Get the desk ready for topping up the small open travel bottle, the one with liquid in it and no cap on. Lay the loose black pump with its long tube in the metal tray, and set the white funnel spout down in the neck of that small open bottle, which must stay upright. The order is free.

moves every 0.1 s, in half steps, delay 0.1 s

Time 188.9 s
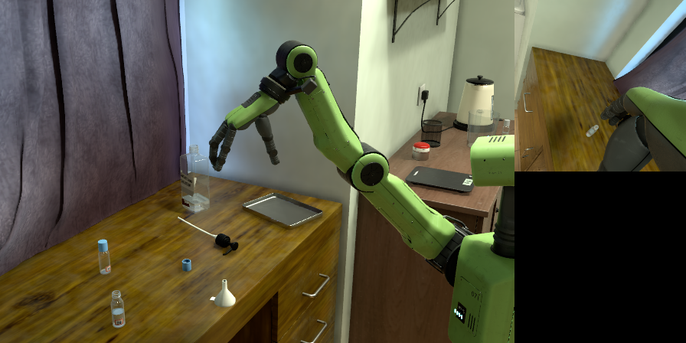C520 R495593522500600500404500473096t515488623i521606624m504606625r487607622e557603544

hold
Rm500498500
Ri498500500m500481499r500489501
Ri496500500m500456485r500458494
Ri495500500m502445462r502437467
Rm502459456r503450448
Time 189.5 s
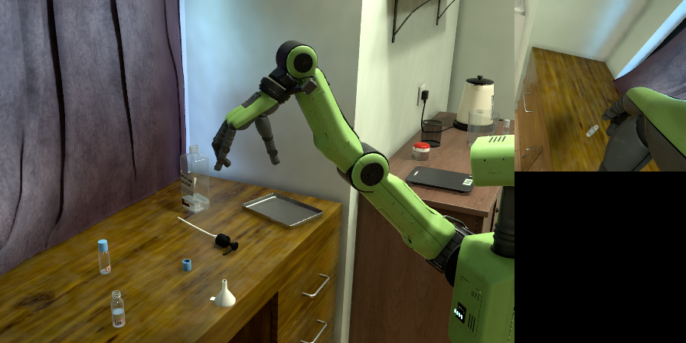C520 R495593522500600500404500473086t515488623i518605624m504572617r487577620e557603544

Ri498500500m502483469r502478458
Rr501496479
Rm500499494r500499493
Rm500500496r500500495
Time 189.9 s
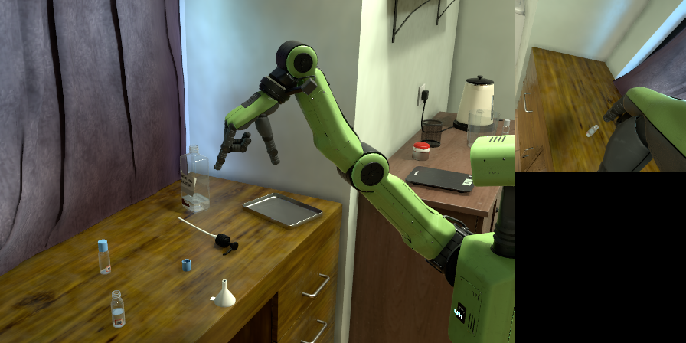C520 R495593522500600500404500473072t515488623i516605624m506544578r490540571e557603544

R500498500e500498500
R500490500r500501498e500490500
R500478500e500480500
R500468500e500470500
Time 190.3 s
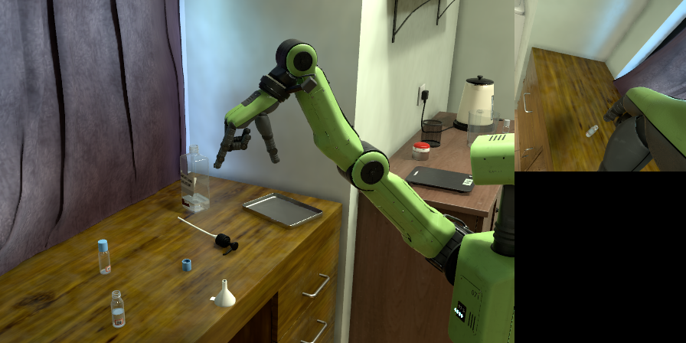C520 R495591522500600500404500473072t515488623i515605624m506544575r490540566e557602544

R500460500e502460501
R500452500e514442504
R500444500e535420510
R501446498e527428508
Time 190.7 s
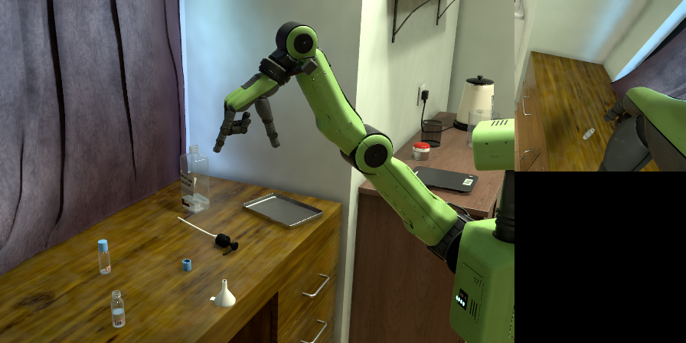C520 R495582522500600500404500473072t515488623i515605624m506544575r490540566e558593545

R501448498e510444502
R496452498e504450500
R498454499e502454501
R500452500e498456499
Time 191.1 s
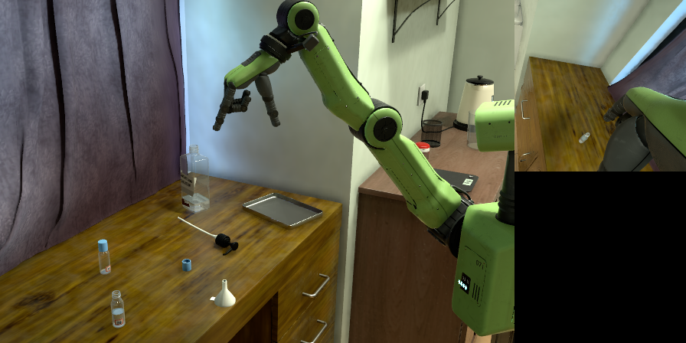C520 R495572522500600500404500473072t515488623i515606624m506544575r490540566e562579546

R500454500e496458498
R498454499e498456499
R498454499e498456499
R500450500e505450503
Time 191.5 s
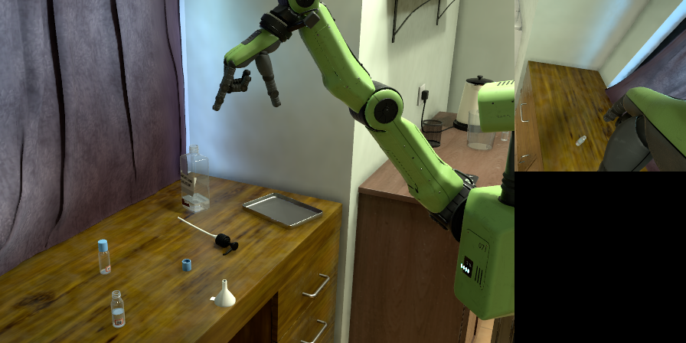C520 R495562522500600500404500473072t515488623i515606624m506544575r490540566e562570546

R500452500e504452502
R500454500e496458498
R498454499e498458499
R498454499e500454500
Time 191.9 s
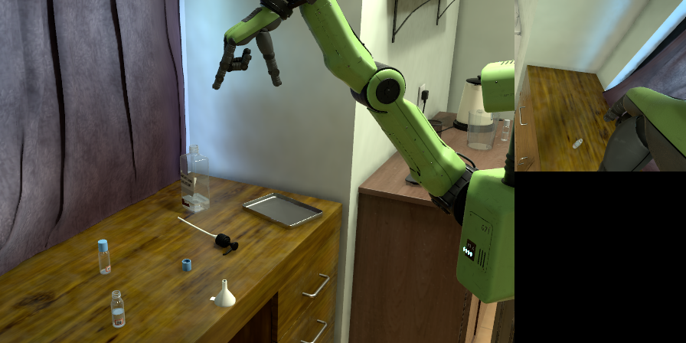C520 R495552522500600500404500473072t515488623i515606624m506544575r490540566e562560546

R500450500e504452502
R502452501e500454500
R500454500e498458499
R498456499e490464498
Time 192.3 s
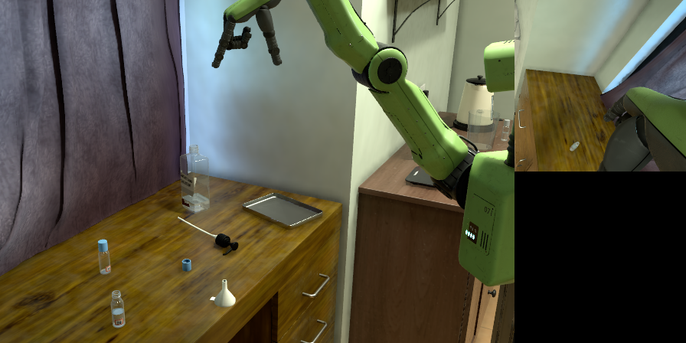C520 R495542522500600500404500473072t515488623i515606624m506544575r490540566e562550546

R498462499e473482492
R501470498e467496491
R500482500e481496493
R500492500
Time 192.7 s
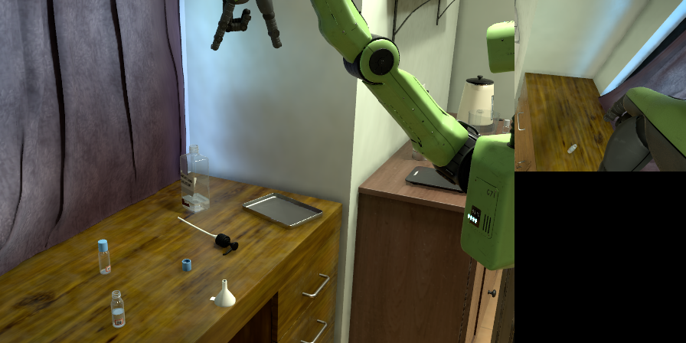C520 R495534522500600500404500473072t515488623i515606624m506544575r490540566e557545545

hold
hold
hold
hold
R466516515491512500500t500507502i500493502
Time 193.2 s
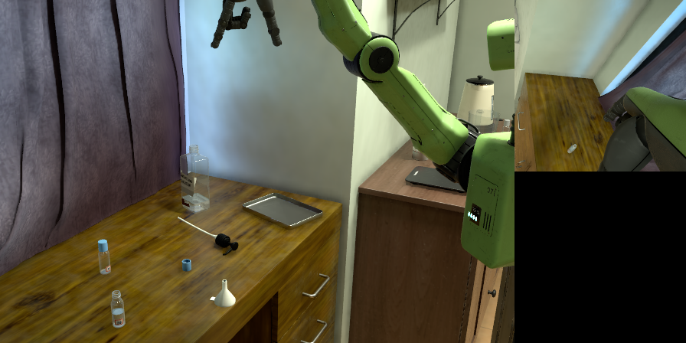C520 R495534522500600500404500473072t515488623i515606624m506544575r490540566e557544545

R433534535481526498500t500512501i500489501
R413556554476536491500t500511501i500489501
R416570567472542485500t500511500i500488500
R430580574473546478500t500509500i500495500
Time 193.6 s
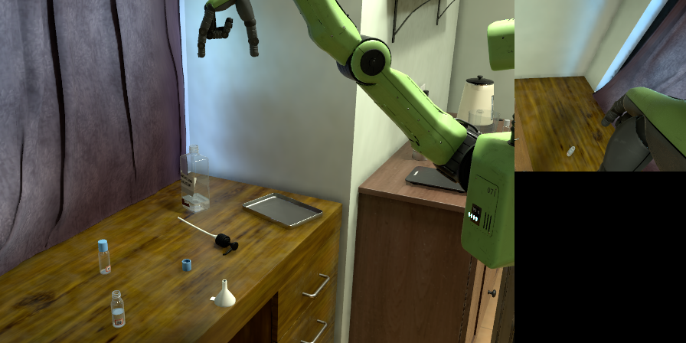C520 R484540528502599488401501488056t515499625i516594625m506544575r490540566e553547549

R442588577474548475500t500505500i500495500
R452594579478548472500t500501500i500499500
R460596581479548470500t500506500i500491500m500500498r500500499
R468596582481548469500t500502500i500499500m500500499r500499500
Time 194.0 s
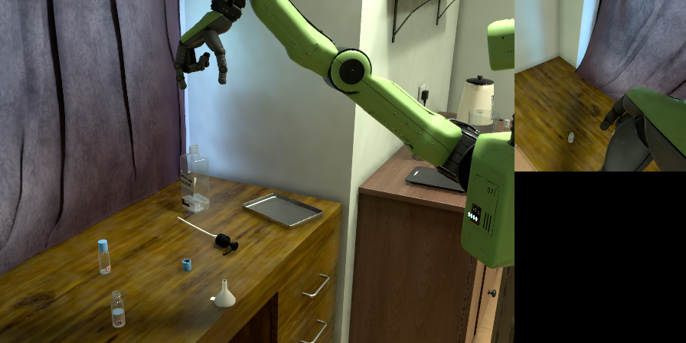C520 R471559543512594467404519520045t515506625i516588625m506544575r490540566e546555559

R475596583483550470500t500506500i500494500r500500499
R479598583485550471500t500498500i500503500m500500501r500500501
R482600582487550472500
R488600583488552473500
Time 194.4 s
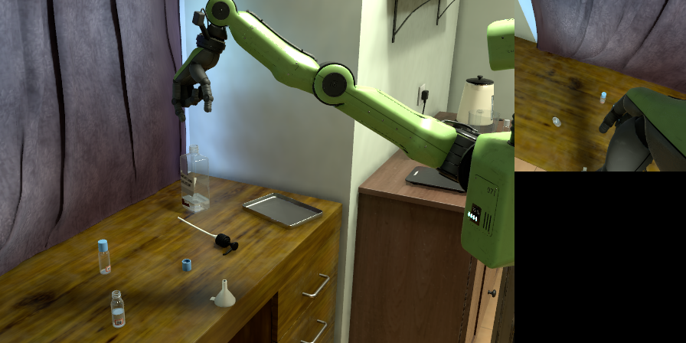C520 R465579560517585450424543548038t515510625i516583626m506544574r490540566e541564569

R494600583490552473500
R499598583492554474500
R502598580494554475500
R502598580496554476500r500500499
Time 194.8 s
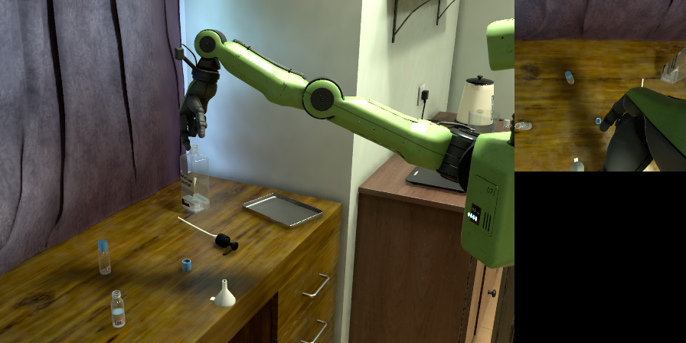C520 R463600577511577437457560567043t515507625i516586626m506544574r490540567e537574578

R505600579499552479500e494550537
R507598580501552483500
R509598579505552485500
R513596577508554484500
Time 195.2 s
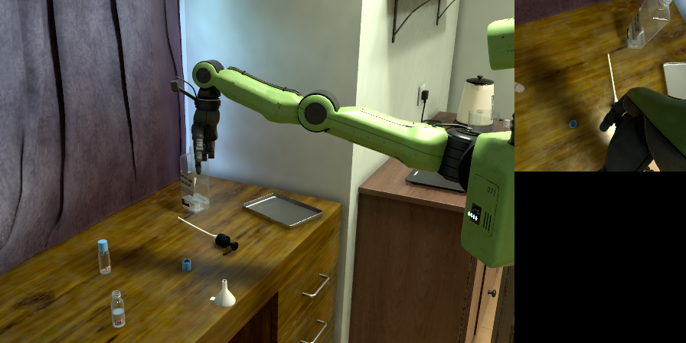C520 R464621594497575434495566575043t515507625i516586626m506544574r490540566e536584587

R521598574508554482500
R531596570509552480500
R541594568511552476500
R546592557516550474500
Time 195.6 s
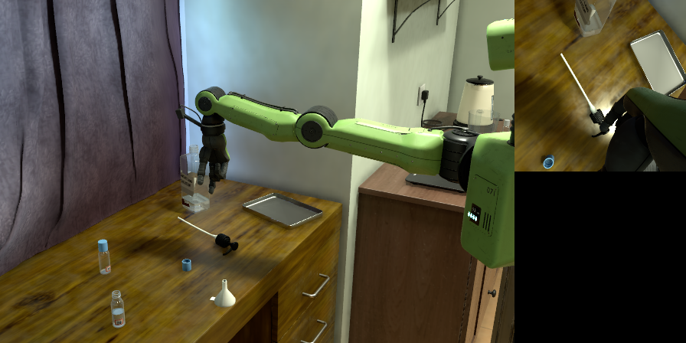C520 R468642611483580442533560573043t515507625i516586626m506544574r490540566e537596593

R544588543518544475500
R535582525520532481500
R525572512521520488500
R513556500517508492500
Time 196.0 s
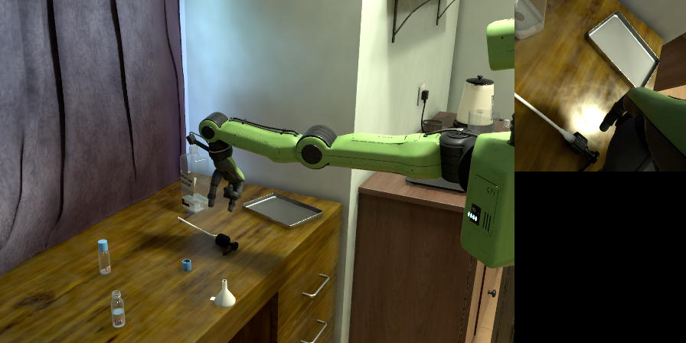C520 R476661621481589459564543564043t515507625i516586626m506544574r490540566e538610596

R506542496512502497500
R503522495507500499500
hold
hold
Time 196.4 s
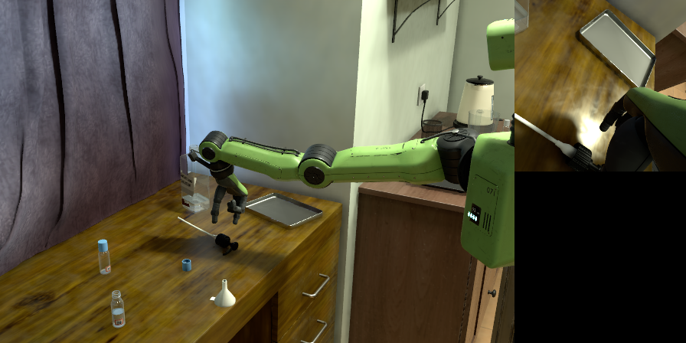C520 R478670621483593468568535565043t515507625i516586626m506544574r490540566e539621594

hold
R497520496505500503500t500504500i500495500
R493542490510500502500
R494552489512500503500
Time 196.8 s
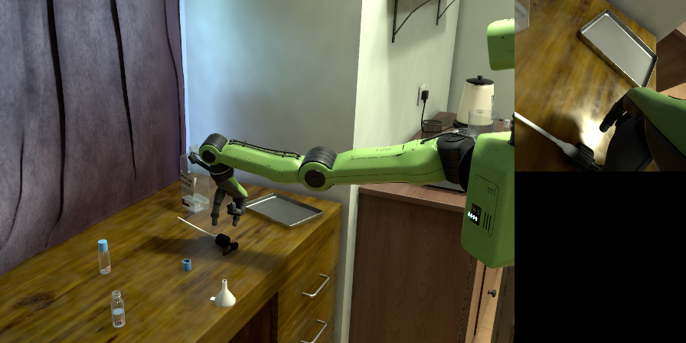C520 R478673621482594471567533566040t515509625i516583626m506544574r490540566e539622594

R495546491511502505500t500503500i500495500
R497538492509502504500t500503500
R497528492505500503500t500503500i500495500
Rt500503500i500495500
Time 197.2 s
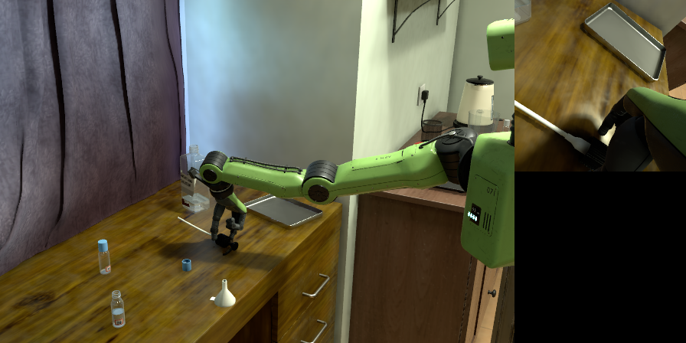C520 R477682619479595478567530568033t515512625i516578626m506544574r490540566e541631592

R499504497t500504500i500495500
R500500500t500504500i500495500
Rt500505500i499495500
Rt499505500i499495500
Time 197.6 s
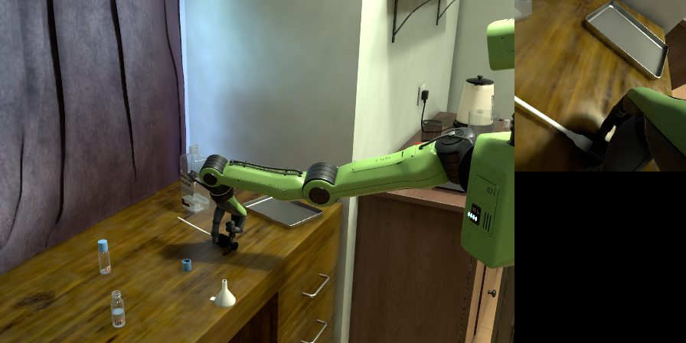C520 R477684619479595478567530568026t515517625i516572626m506544574r490540566e541632591

Rt500505500i500494500
Rt500505500i500494500
Rt500502500i500498500
Rt501507499i501493498m500500499
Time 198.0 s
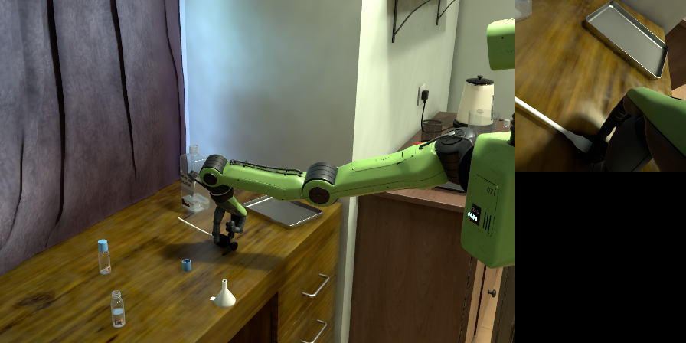C520 R477683619479595478567530568020t515521625i515568626m506544574r490540566e541632592

Rt501513497i502487496m500500497r500500497
Rt501518495i502482494
Rm500500497r500500497
R501494503502500501500t501519496i502482495m500500497r500500497
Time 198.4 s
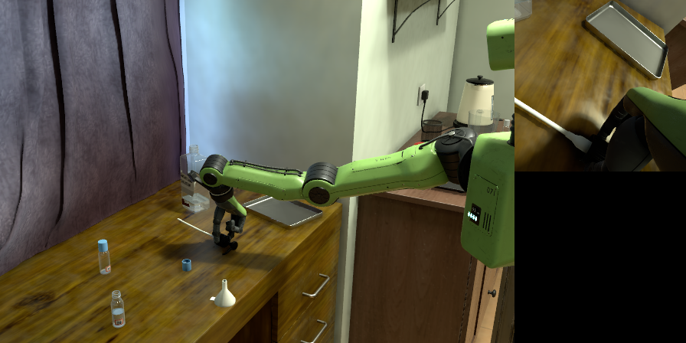C520 R477683619479595478567530568018t515522624i515566625m506544572r490540563e541632592

R500472520506494505500m500500497
R499448544511484510500m500500497r500500497
R507446565522476515500
R516460576534470518500i503482494m500500497r500501497
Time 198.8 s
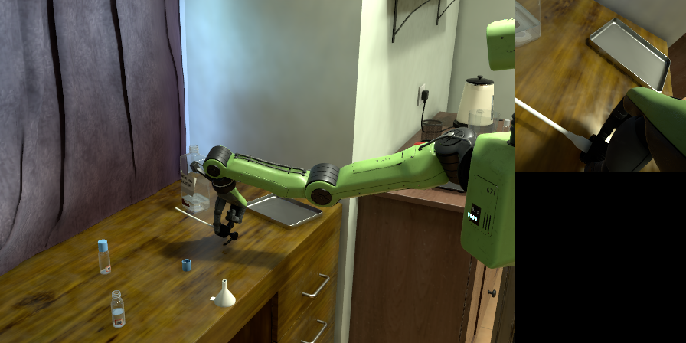C520 R477676625476595482560529574018t515522624i515566626m506544568r490540560e543634595

R525470574543466518500
R531472567546466515500m500500497r500501498
R538474560548466511500
R542474557550468510500m500501498r500501499
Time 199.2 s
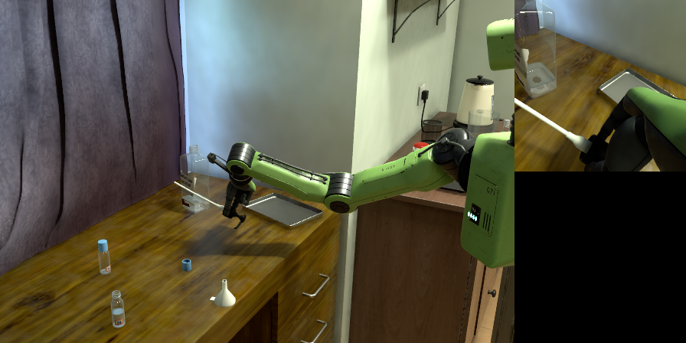C520 R482670641467594505537508592018t515522625i515566625m506544565r490541557e557645608

R545476556550470510500
R543476560551472508500
R537476563549472508500
R529478566548470505500
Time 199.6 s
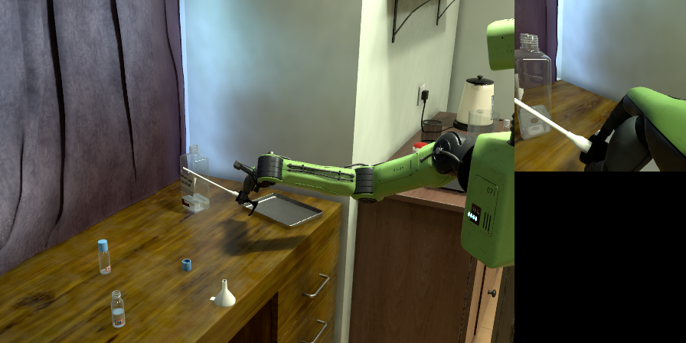C520 R491664655457585531517474595018t515522625i515566625m506545563r490542556e577645626

R517482568545466499500
R504486568542464491500
R491496562536462479500
R482504558532462469500
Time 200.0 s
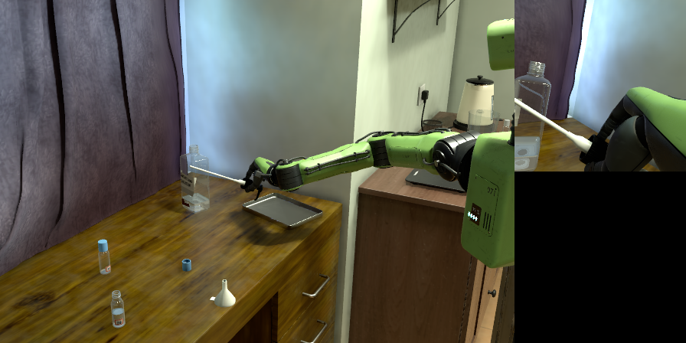C520 R493660670449574544492445583018t515522625i515566625m506545563r490542556e590625641

R476512555528462463500
R477514553525462461500
R477518549518460462500
R480520544512460466500
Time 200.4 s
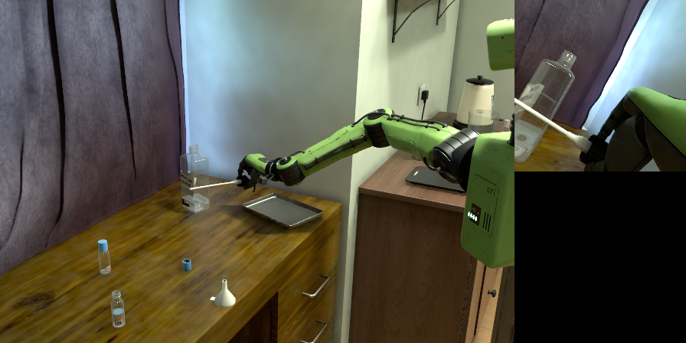C520 R489663681456577546455437563018t515522625i515566625m506545563r490542556e588609643

R487520538505462469500e481470493
R491518529502462472500
R497518521498464471500
R506520516496464471500
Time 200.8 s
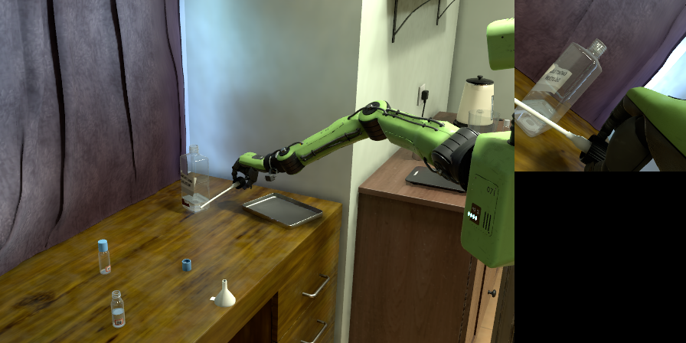C520 R486667688463585537426448544018t515522625i515566625m506545563r490542556e585604642

R515518511491464472500
R523516507488464473500
R532514502487466472500
R539512496488466470500
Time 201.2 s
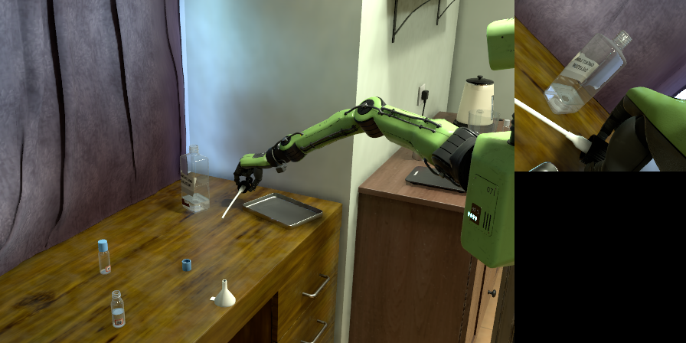C520 R490671690473593523409467525018t515522625i515566625m506545563r490542556e581601640

R548512492486466469500
R559510488484468468500
R565510484483470466500
R568512481483472466500
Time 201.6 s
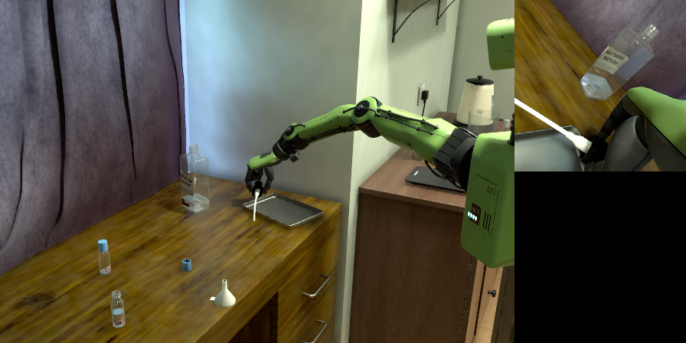C520 R502674688491599509401491504018t515522625i515566625m506545563r490542556e579601639

R562520480488478470500
R554530483491484476500
R536532488496490485500
R519530491501496494500
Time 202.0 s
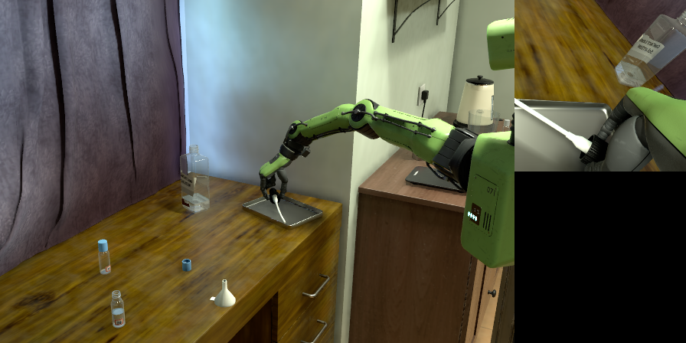C520 R515679684510600501401510489018t515522625i515566625m506545563r490542556e578602639

R507520494
R503508499501500498500
hold
hold
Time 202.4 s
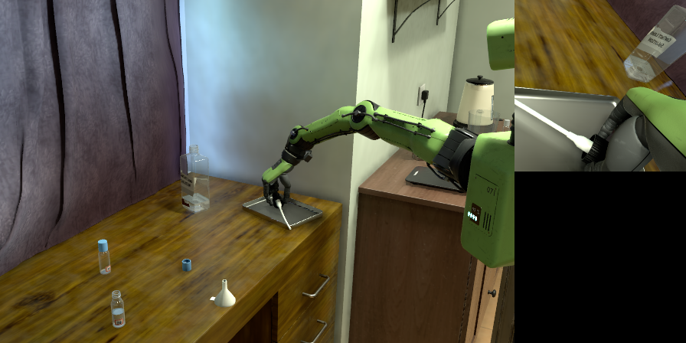C520 R516682683512599502401512488018t515522625i515566625m506545563r490542556e578603639

Rt501516496i503485496r500501499
Rt500507499i501494499r500501500
Rt500499500i500501500r500499500
Rt500498500i499502500r500499501
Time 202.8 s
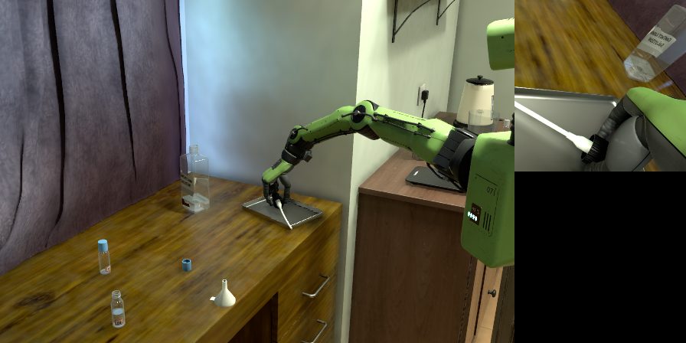C520 R516682683512599502401512488019t515522625i515567626m506545563r490543556e578603639

Rt500497500i499502500
Rt500496500i500503500
Rt500494500i500508500m500498503r500499503
Rt500498500m500500506r500499505
Rm500500506r500499505
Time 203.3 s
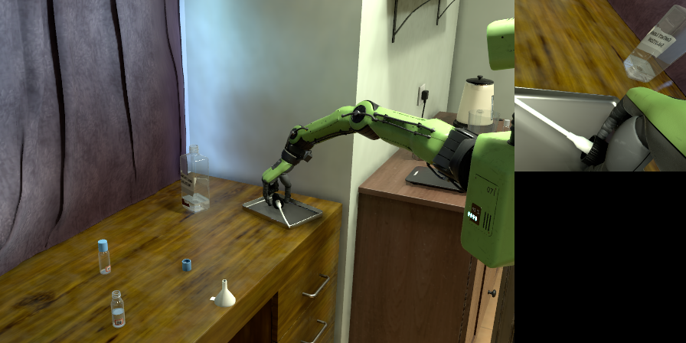C520 R516682683512599502401512488026t514517625i515572626m506545564r490542557e578603639

Rm500500506r500499506
Rt500501500m500499505
hold
Rm500500502r500500501
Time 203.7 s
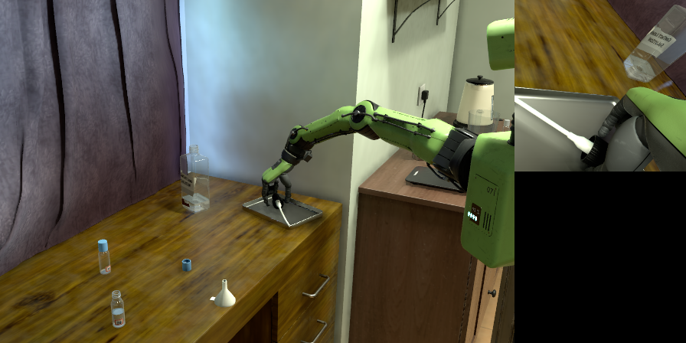C520 R516682683512599502401512488029t515516625i515576626m506544572r490540565e578603639

Rr500500501
Rm500500501
R498498499t500499500i500502500
R491468496493500501500t500498500i500503500
R480428491484500501500
R460414464474502508500
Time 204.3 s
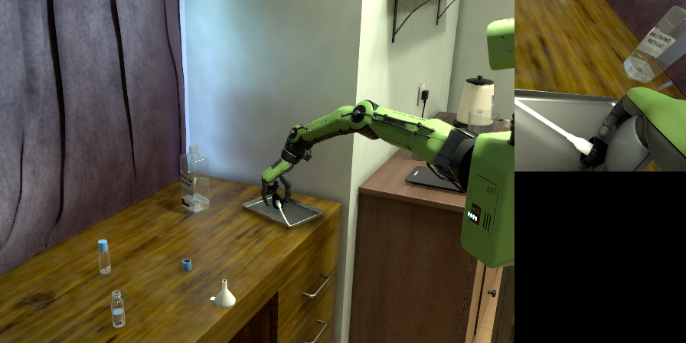C520 R516680683511599500401511488030t514516625i515578626m506543574r490540566e578602639

R442426431466504517500
R431452406460506523500
R431474393459506527500
R437492380460506525500
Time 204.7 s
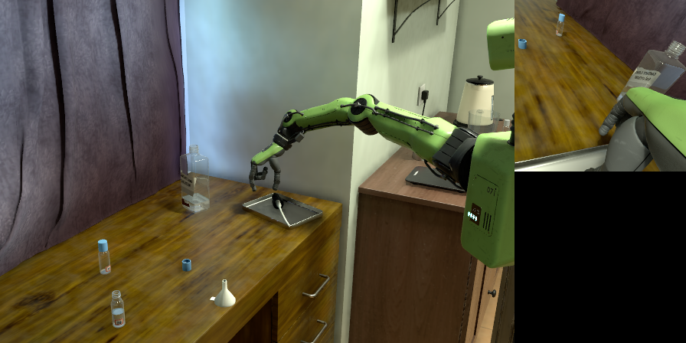C520 R504665670501598478401498489031t514515625i515579626m506543574r490540566e577598638

R444502375460506523500
R454510371459510521500
R463516366460512519500
R471520363461514517500
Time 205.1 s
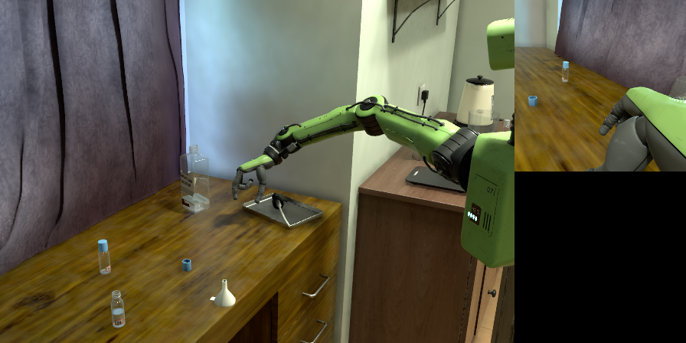C520 R491664643484586452402480498032t514515625i515579626m506543574r490540566e583601641

R478520362460516515500
R486518359459518512500
R493514358458520509500
R500510357456524508500
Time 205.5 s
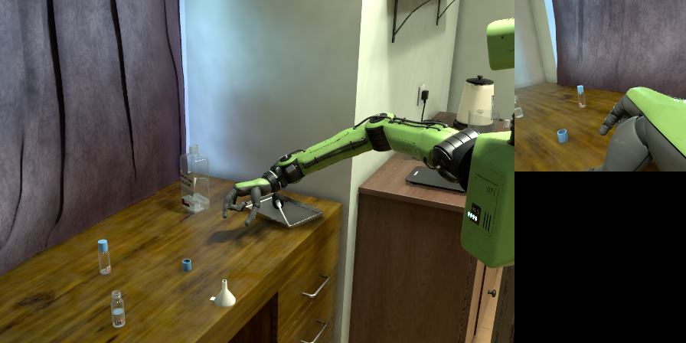C520 R486667614469567433405472515032t514515625i515579626m506543574r490540566e590615643

R508506356455524506500
R516504357453524502500
R523504361452524500500
R520508377456522499500
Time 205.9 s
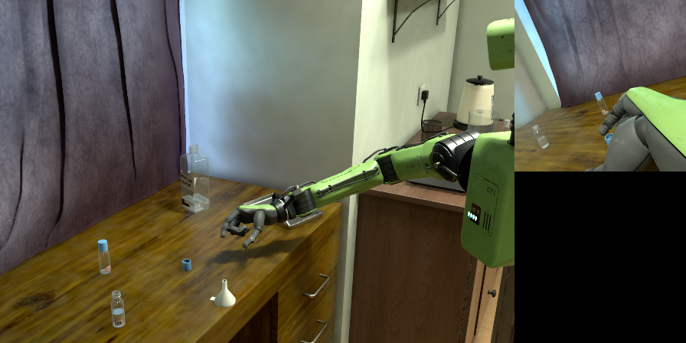C520 R487668584454542422411477540032t514515625i515579626m506543574r490540566e597640637

R511516397464518501500
R497524421474512503500
R489530438485508504500
R486530454494506504500
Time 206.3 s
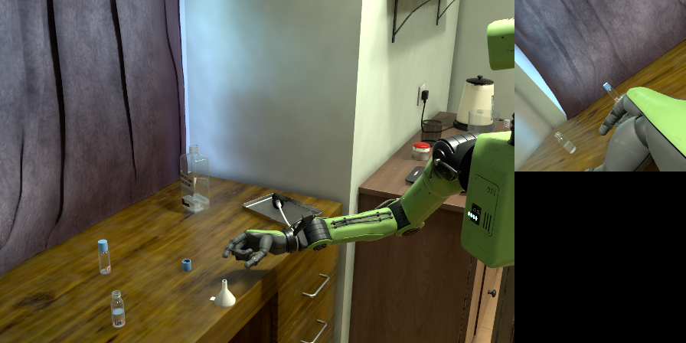C520 R488670561443520420418490556032t514515625i515579626m506543574r490540566e603669615

R487526465496504503500
R493514481
R499506493499500502500
hold
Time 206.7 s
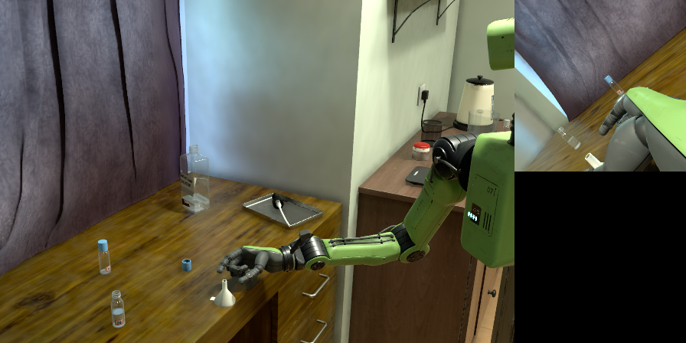C520 R485675553440516421420490559032t514515625i515579626m506543574r490540566e602678601

hold
hold
hold
R493512492500502500500t500506500i500495500
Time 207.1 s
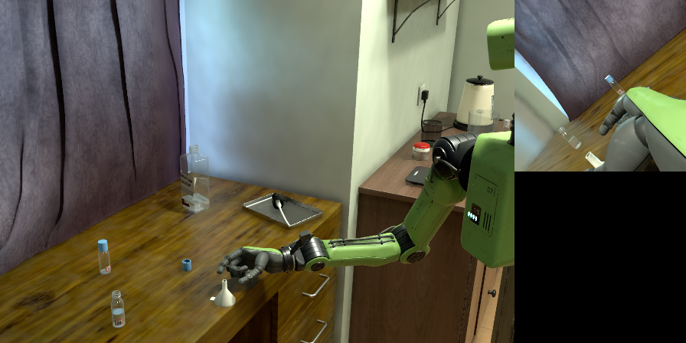C520 R486675553440515421420490559032t514515625i515579626m506543574r490540566e603678601

R484522482
R480524477499504502500t500506500i500494500
R483520479t500505500i500494500
R492512488t500505500i500493500
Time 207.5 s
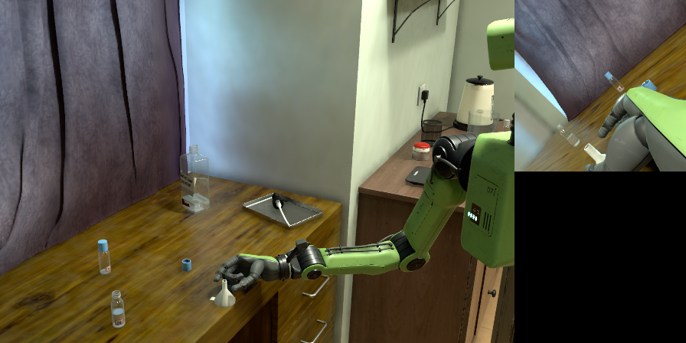C520 R482679550439515422421489560023t515521625i515574626m506543574r490540566e601680595

Rt500505500i500493500
R500500500t500505500i500493500
Rt500505500i500493500
Rt500506500i500493500
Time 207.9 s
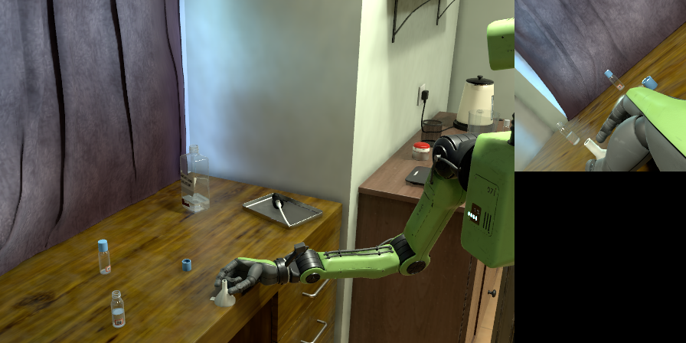C520 R482680549439515422421489560013t515527625i515566626m506543574r490540566e601681592

Rt500505500i501493500
Rt500506500i501493500
Rt500506500i501493500
Rt500506499i501493499
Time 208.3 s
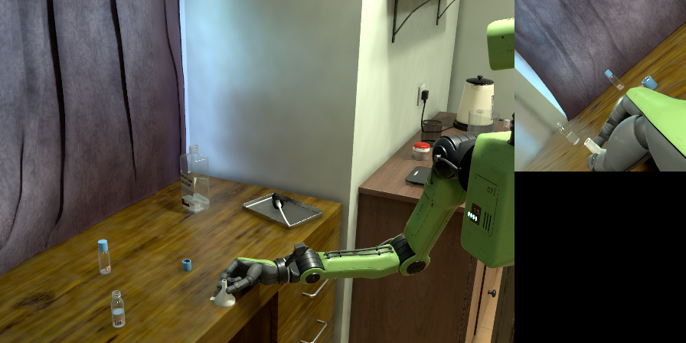C520 R482680549439515422421489560002t515533625i516558626m506543574r490540566e601681592

Rt500504499i501494498
Rt501508497i502491496m500500497r500500498
Rr500500497
Rt500510497i501491497m500500497
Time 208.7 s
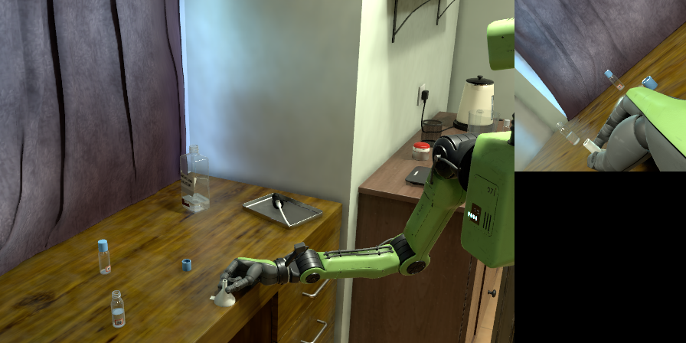C520 R482680549439515422421489560000t515534625i517555626m506543573r490540565e601681592

Rm500500497r500500497
hold
Ri502490497m500500497r500500497
hold
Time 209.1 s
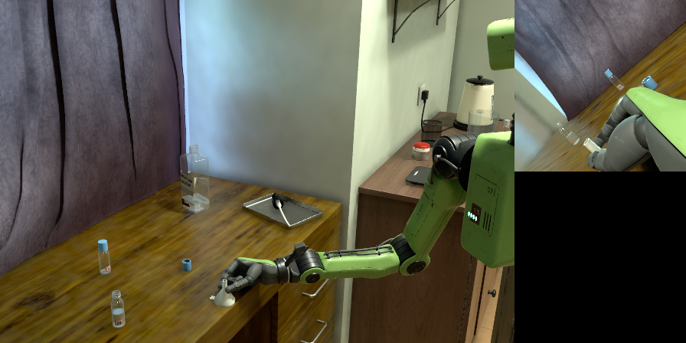C520 R482680549439515422421489560000t515535625i516556626m506544569r490540562e601681592

Rm500500497r500501497
R498494499502500501500
R492460498507500503500
R485422495515502509500t501509498m500501498r500501499
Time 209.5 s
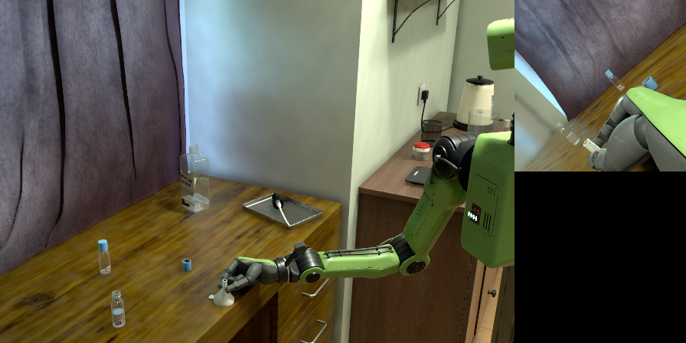C520 R482679549438515423421488560000t514535625i517555626m506544566r490541558e600681592

R473412487530502516500
R460426481546504524500t502507498i500493498
R452446480554504525500i500494498m500500501r500500501
R450460479557504524500t502507498m500499502r500500502
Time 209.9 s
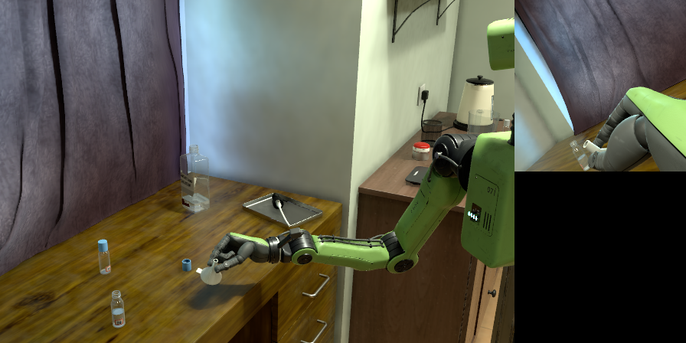C520 R475663546434526429425463555001t514534625i516555626m506545565r490542558e593680591

R452470480557506524500m500499503
R452474480555506524500t502507498
R455478479556506522500t502508498i501492498
R456480477557508520500t502509498m500500499
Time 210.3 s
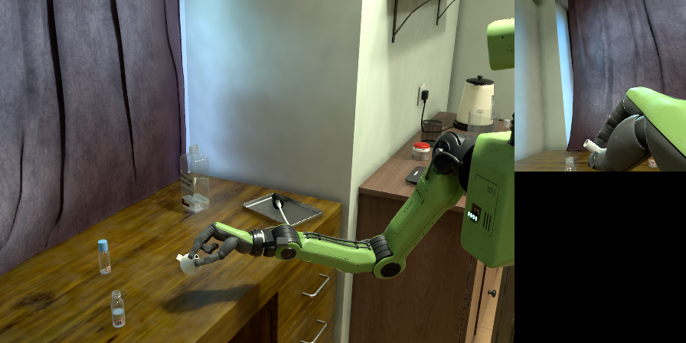C520 R464657543426540446436432536000t515534625i516556626m506544567r490542560e583678583

R456484477558508518500i502491497r500500499
R456486477558508518500m500501499
R456486477559508516500t501506498i501494498
R456488477559508516500m500500501r500500501
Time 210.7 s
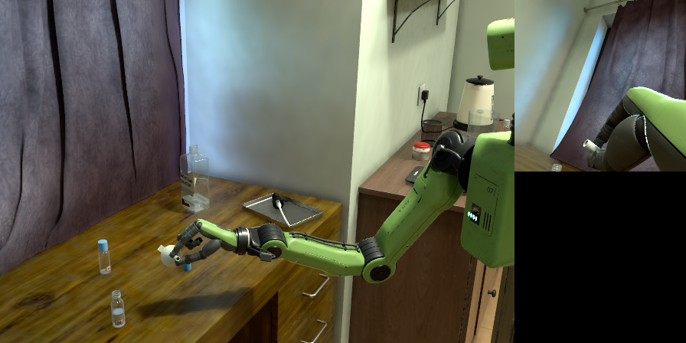C520 R454654539418547469448415507000t515534625i517555626m506544566r490542559e574676574

R458488476559508516500
R460490477559508514500
R460490477558508512500
R460490477560508513500
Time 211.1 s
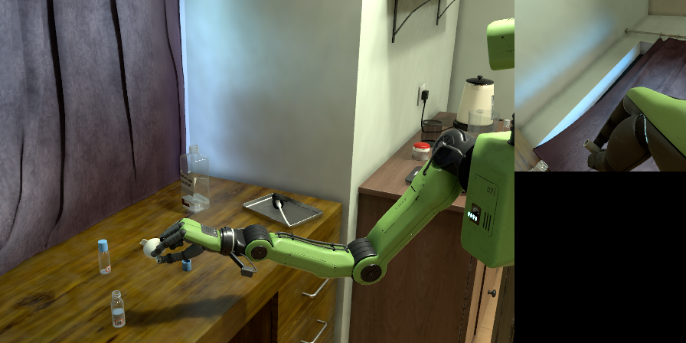C520 R445652535411546495457414472001t515534625i516556626m506544567r490542560e566672565

R463492476561508511500
R465494475561508511500
R467494476561506511500
R467496476561506511500
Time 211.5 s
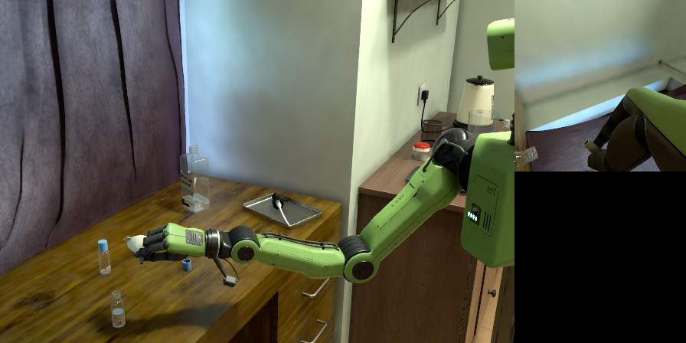C520 R437650531408535519461430440001t515534625i516556626m506544567r490542560e559666557

R469500477562506509500
R471502478562504509500
R473504478562504509500
R474508481560504508500
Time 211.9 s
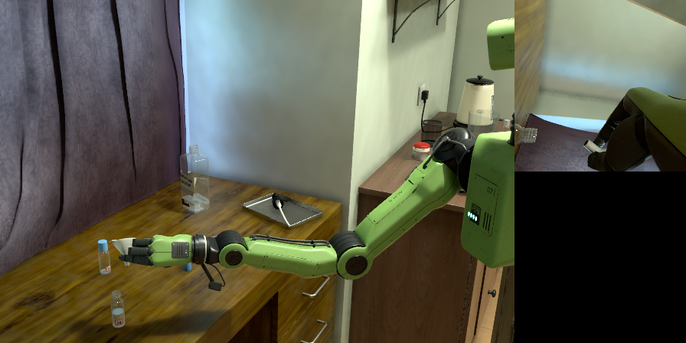C520 R430649527407516534462461416001t515534625i516556626m506544567r490542560e554660551

R476514480557502506500
R480522482553502505500
R486536487544502505500
R491548491531500504500
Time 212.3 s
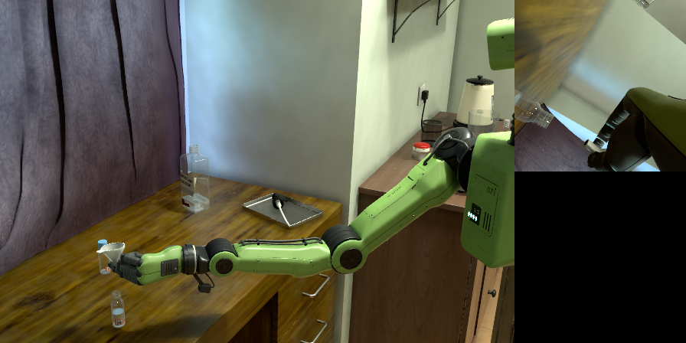C520 R425652524408497539462495408001t515534625i516556626m506544567r490542560e550654547

R496546494518500500500
R499534497509500500500
R501518498
hold
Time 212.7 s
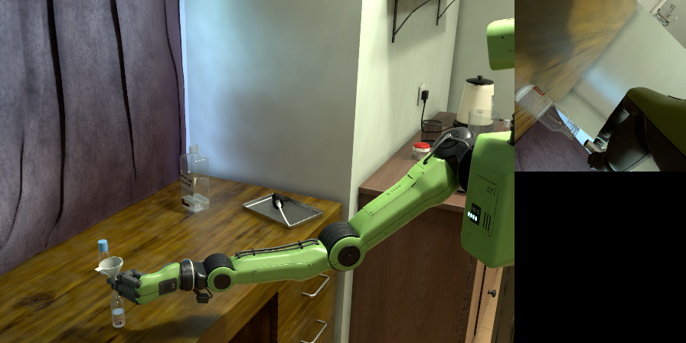C520 R424660523408491538462506408001t515534625i516556626m506544567r490542560e548652546

hold
R500500500
R500502500
R498508499498500499500
R497514501
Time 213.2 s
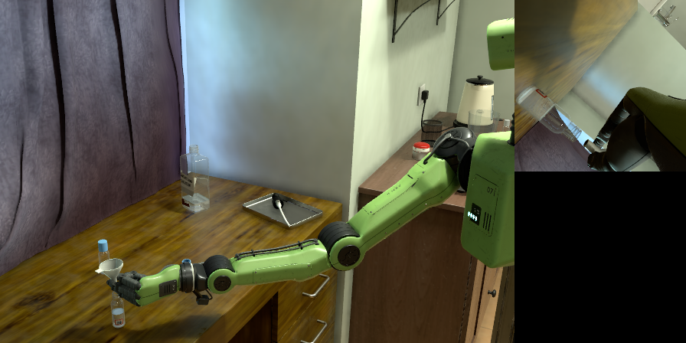C520 R424661523408491538462506408001t515534625i516556626m506544567r490542560e548651546

R497512501
R500510500
R502508501
R503512499
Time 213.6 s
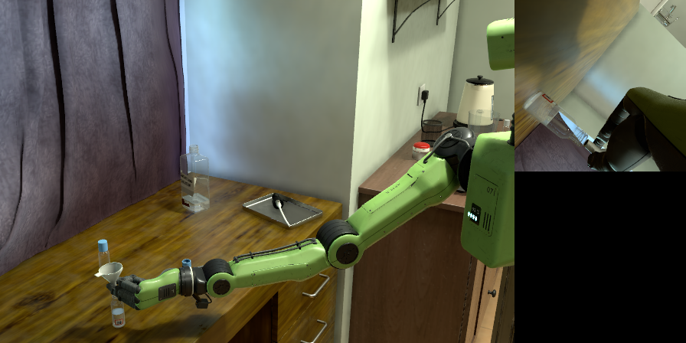C520 R424663523408492538462505408001t515534625i516556626m506544567r490542560e547650546

R502514501
R500512500
R500508500
hold
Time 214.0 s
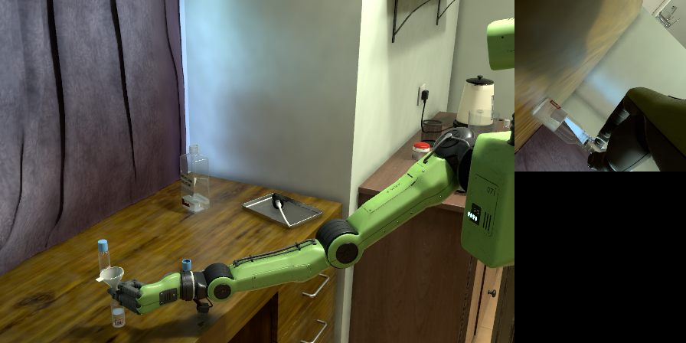C520 R424666523408492538462505408001t515534625i516556626m506544567r490542560e547650545

hold
hold
Rt501503499i500497499
Rt501500500i500499500
Rt500499500i500502500
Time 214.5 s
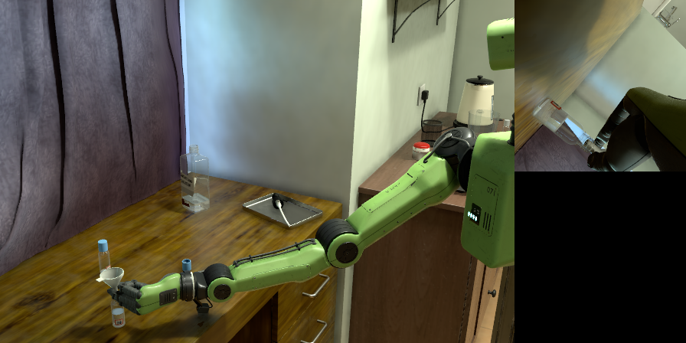C520 R424666523408492538462505408001t515534625i516556626m506544567r490542560e547650545

Rt500497500i500503500
Rt500496500i500504500
Rt500493500i499509500m500500502r500499502
Rt500486500i499516499m500499503r500499504
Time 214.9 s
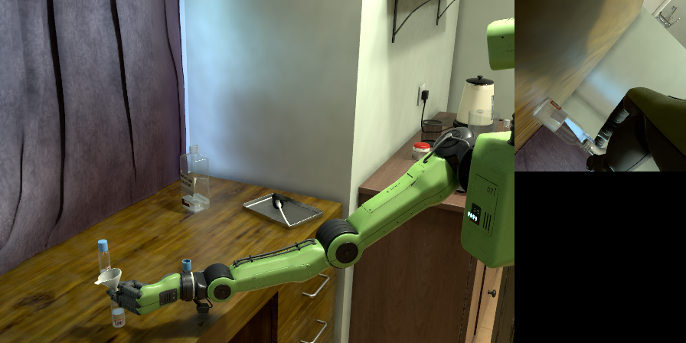C520 R424666523408492538462505408007t515530625i516559626m506544568r490542560e547650545

Rt500481500i499521499m500499504r500499504
Rt500487499m500499503r500499504
Rm500501503
Rt500499500i500502500
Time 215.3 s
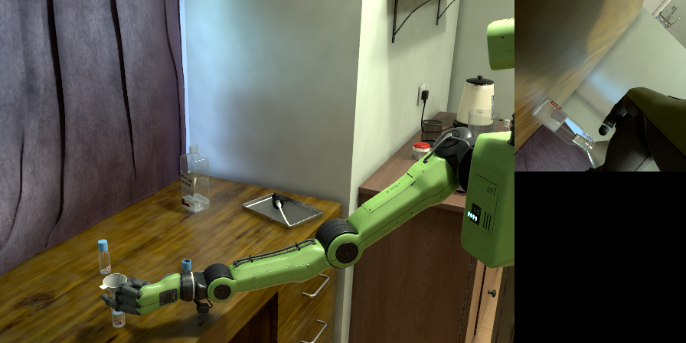C520 R424666523408492538462505408034t515513624i515581625m506543572r490540565e547650545

Rm500501502
hold
hold
R511500494
R529498485500498500500
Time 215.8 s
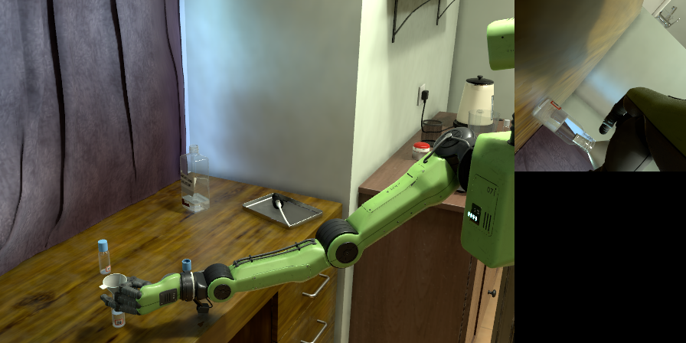C520 R424666523408492538462505408035t515512625i515581626m506544574r490540566e547650545

R545498479500496500500
R551490480
R553486481502496501500
R551482480
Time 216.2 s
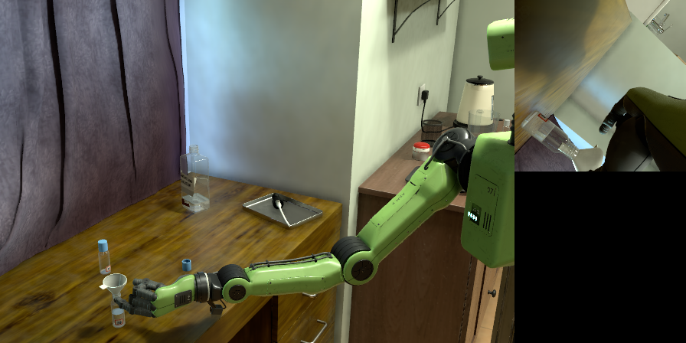C520 R434665519407492535464506407035t515512625i515581626m506544574r490540566e556661545

R543482484499498502500
R534484489499498502500
R522490495
R510496498
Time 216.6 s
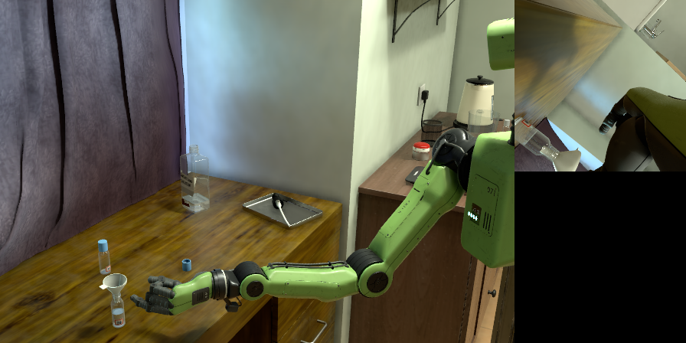C520 R442662515406491534466506406035t515512625i515581626m506544574r490540566e564668544

hold
hold
hold
hold
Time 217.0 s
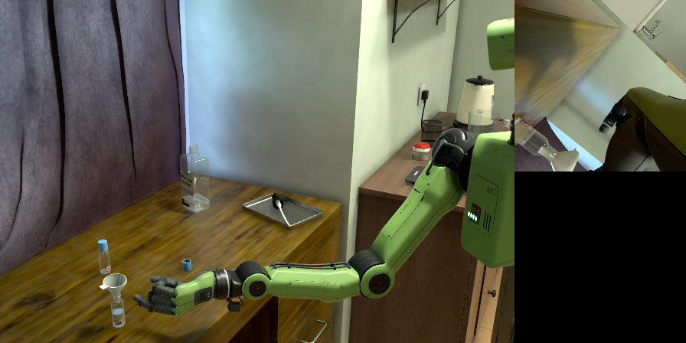C520 R443661515406491534466505406035t515512625i515581626m506544574r490540566e565669544

hold
hold
hold
hold
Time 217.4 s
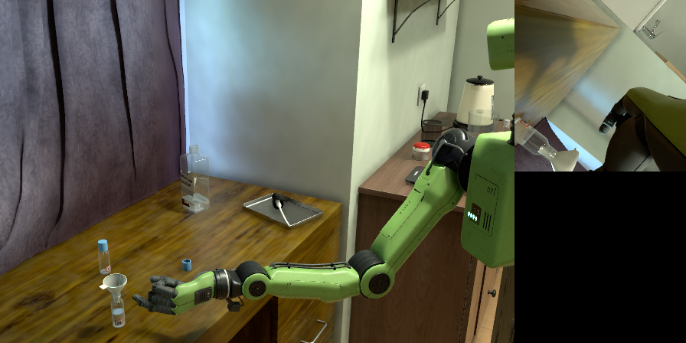C520 R443661515406491534466505406035t515512625i515581626m506544574r490540566e565669544

done
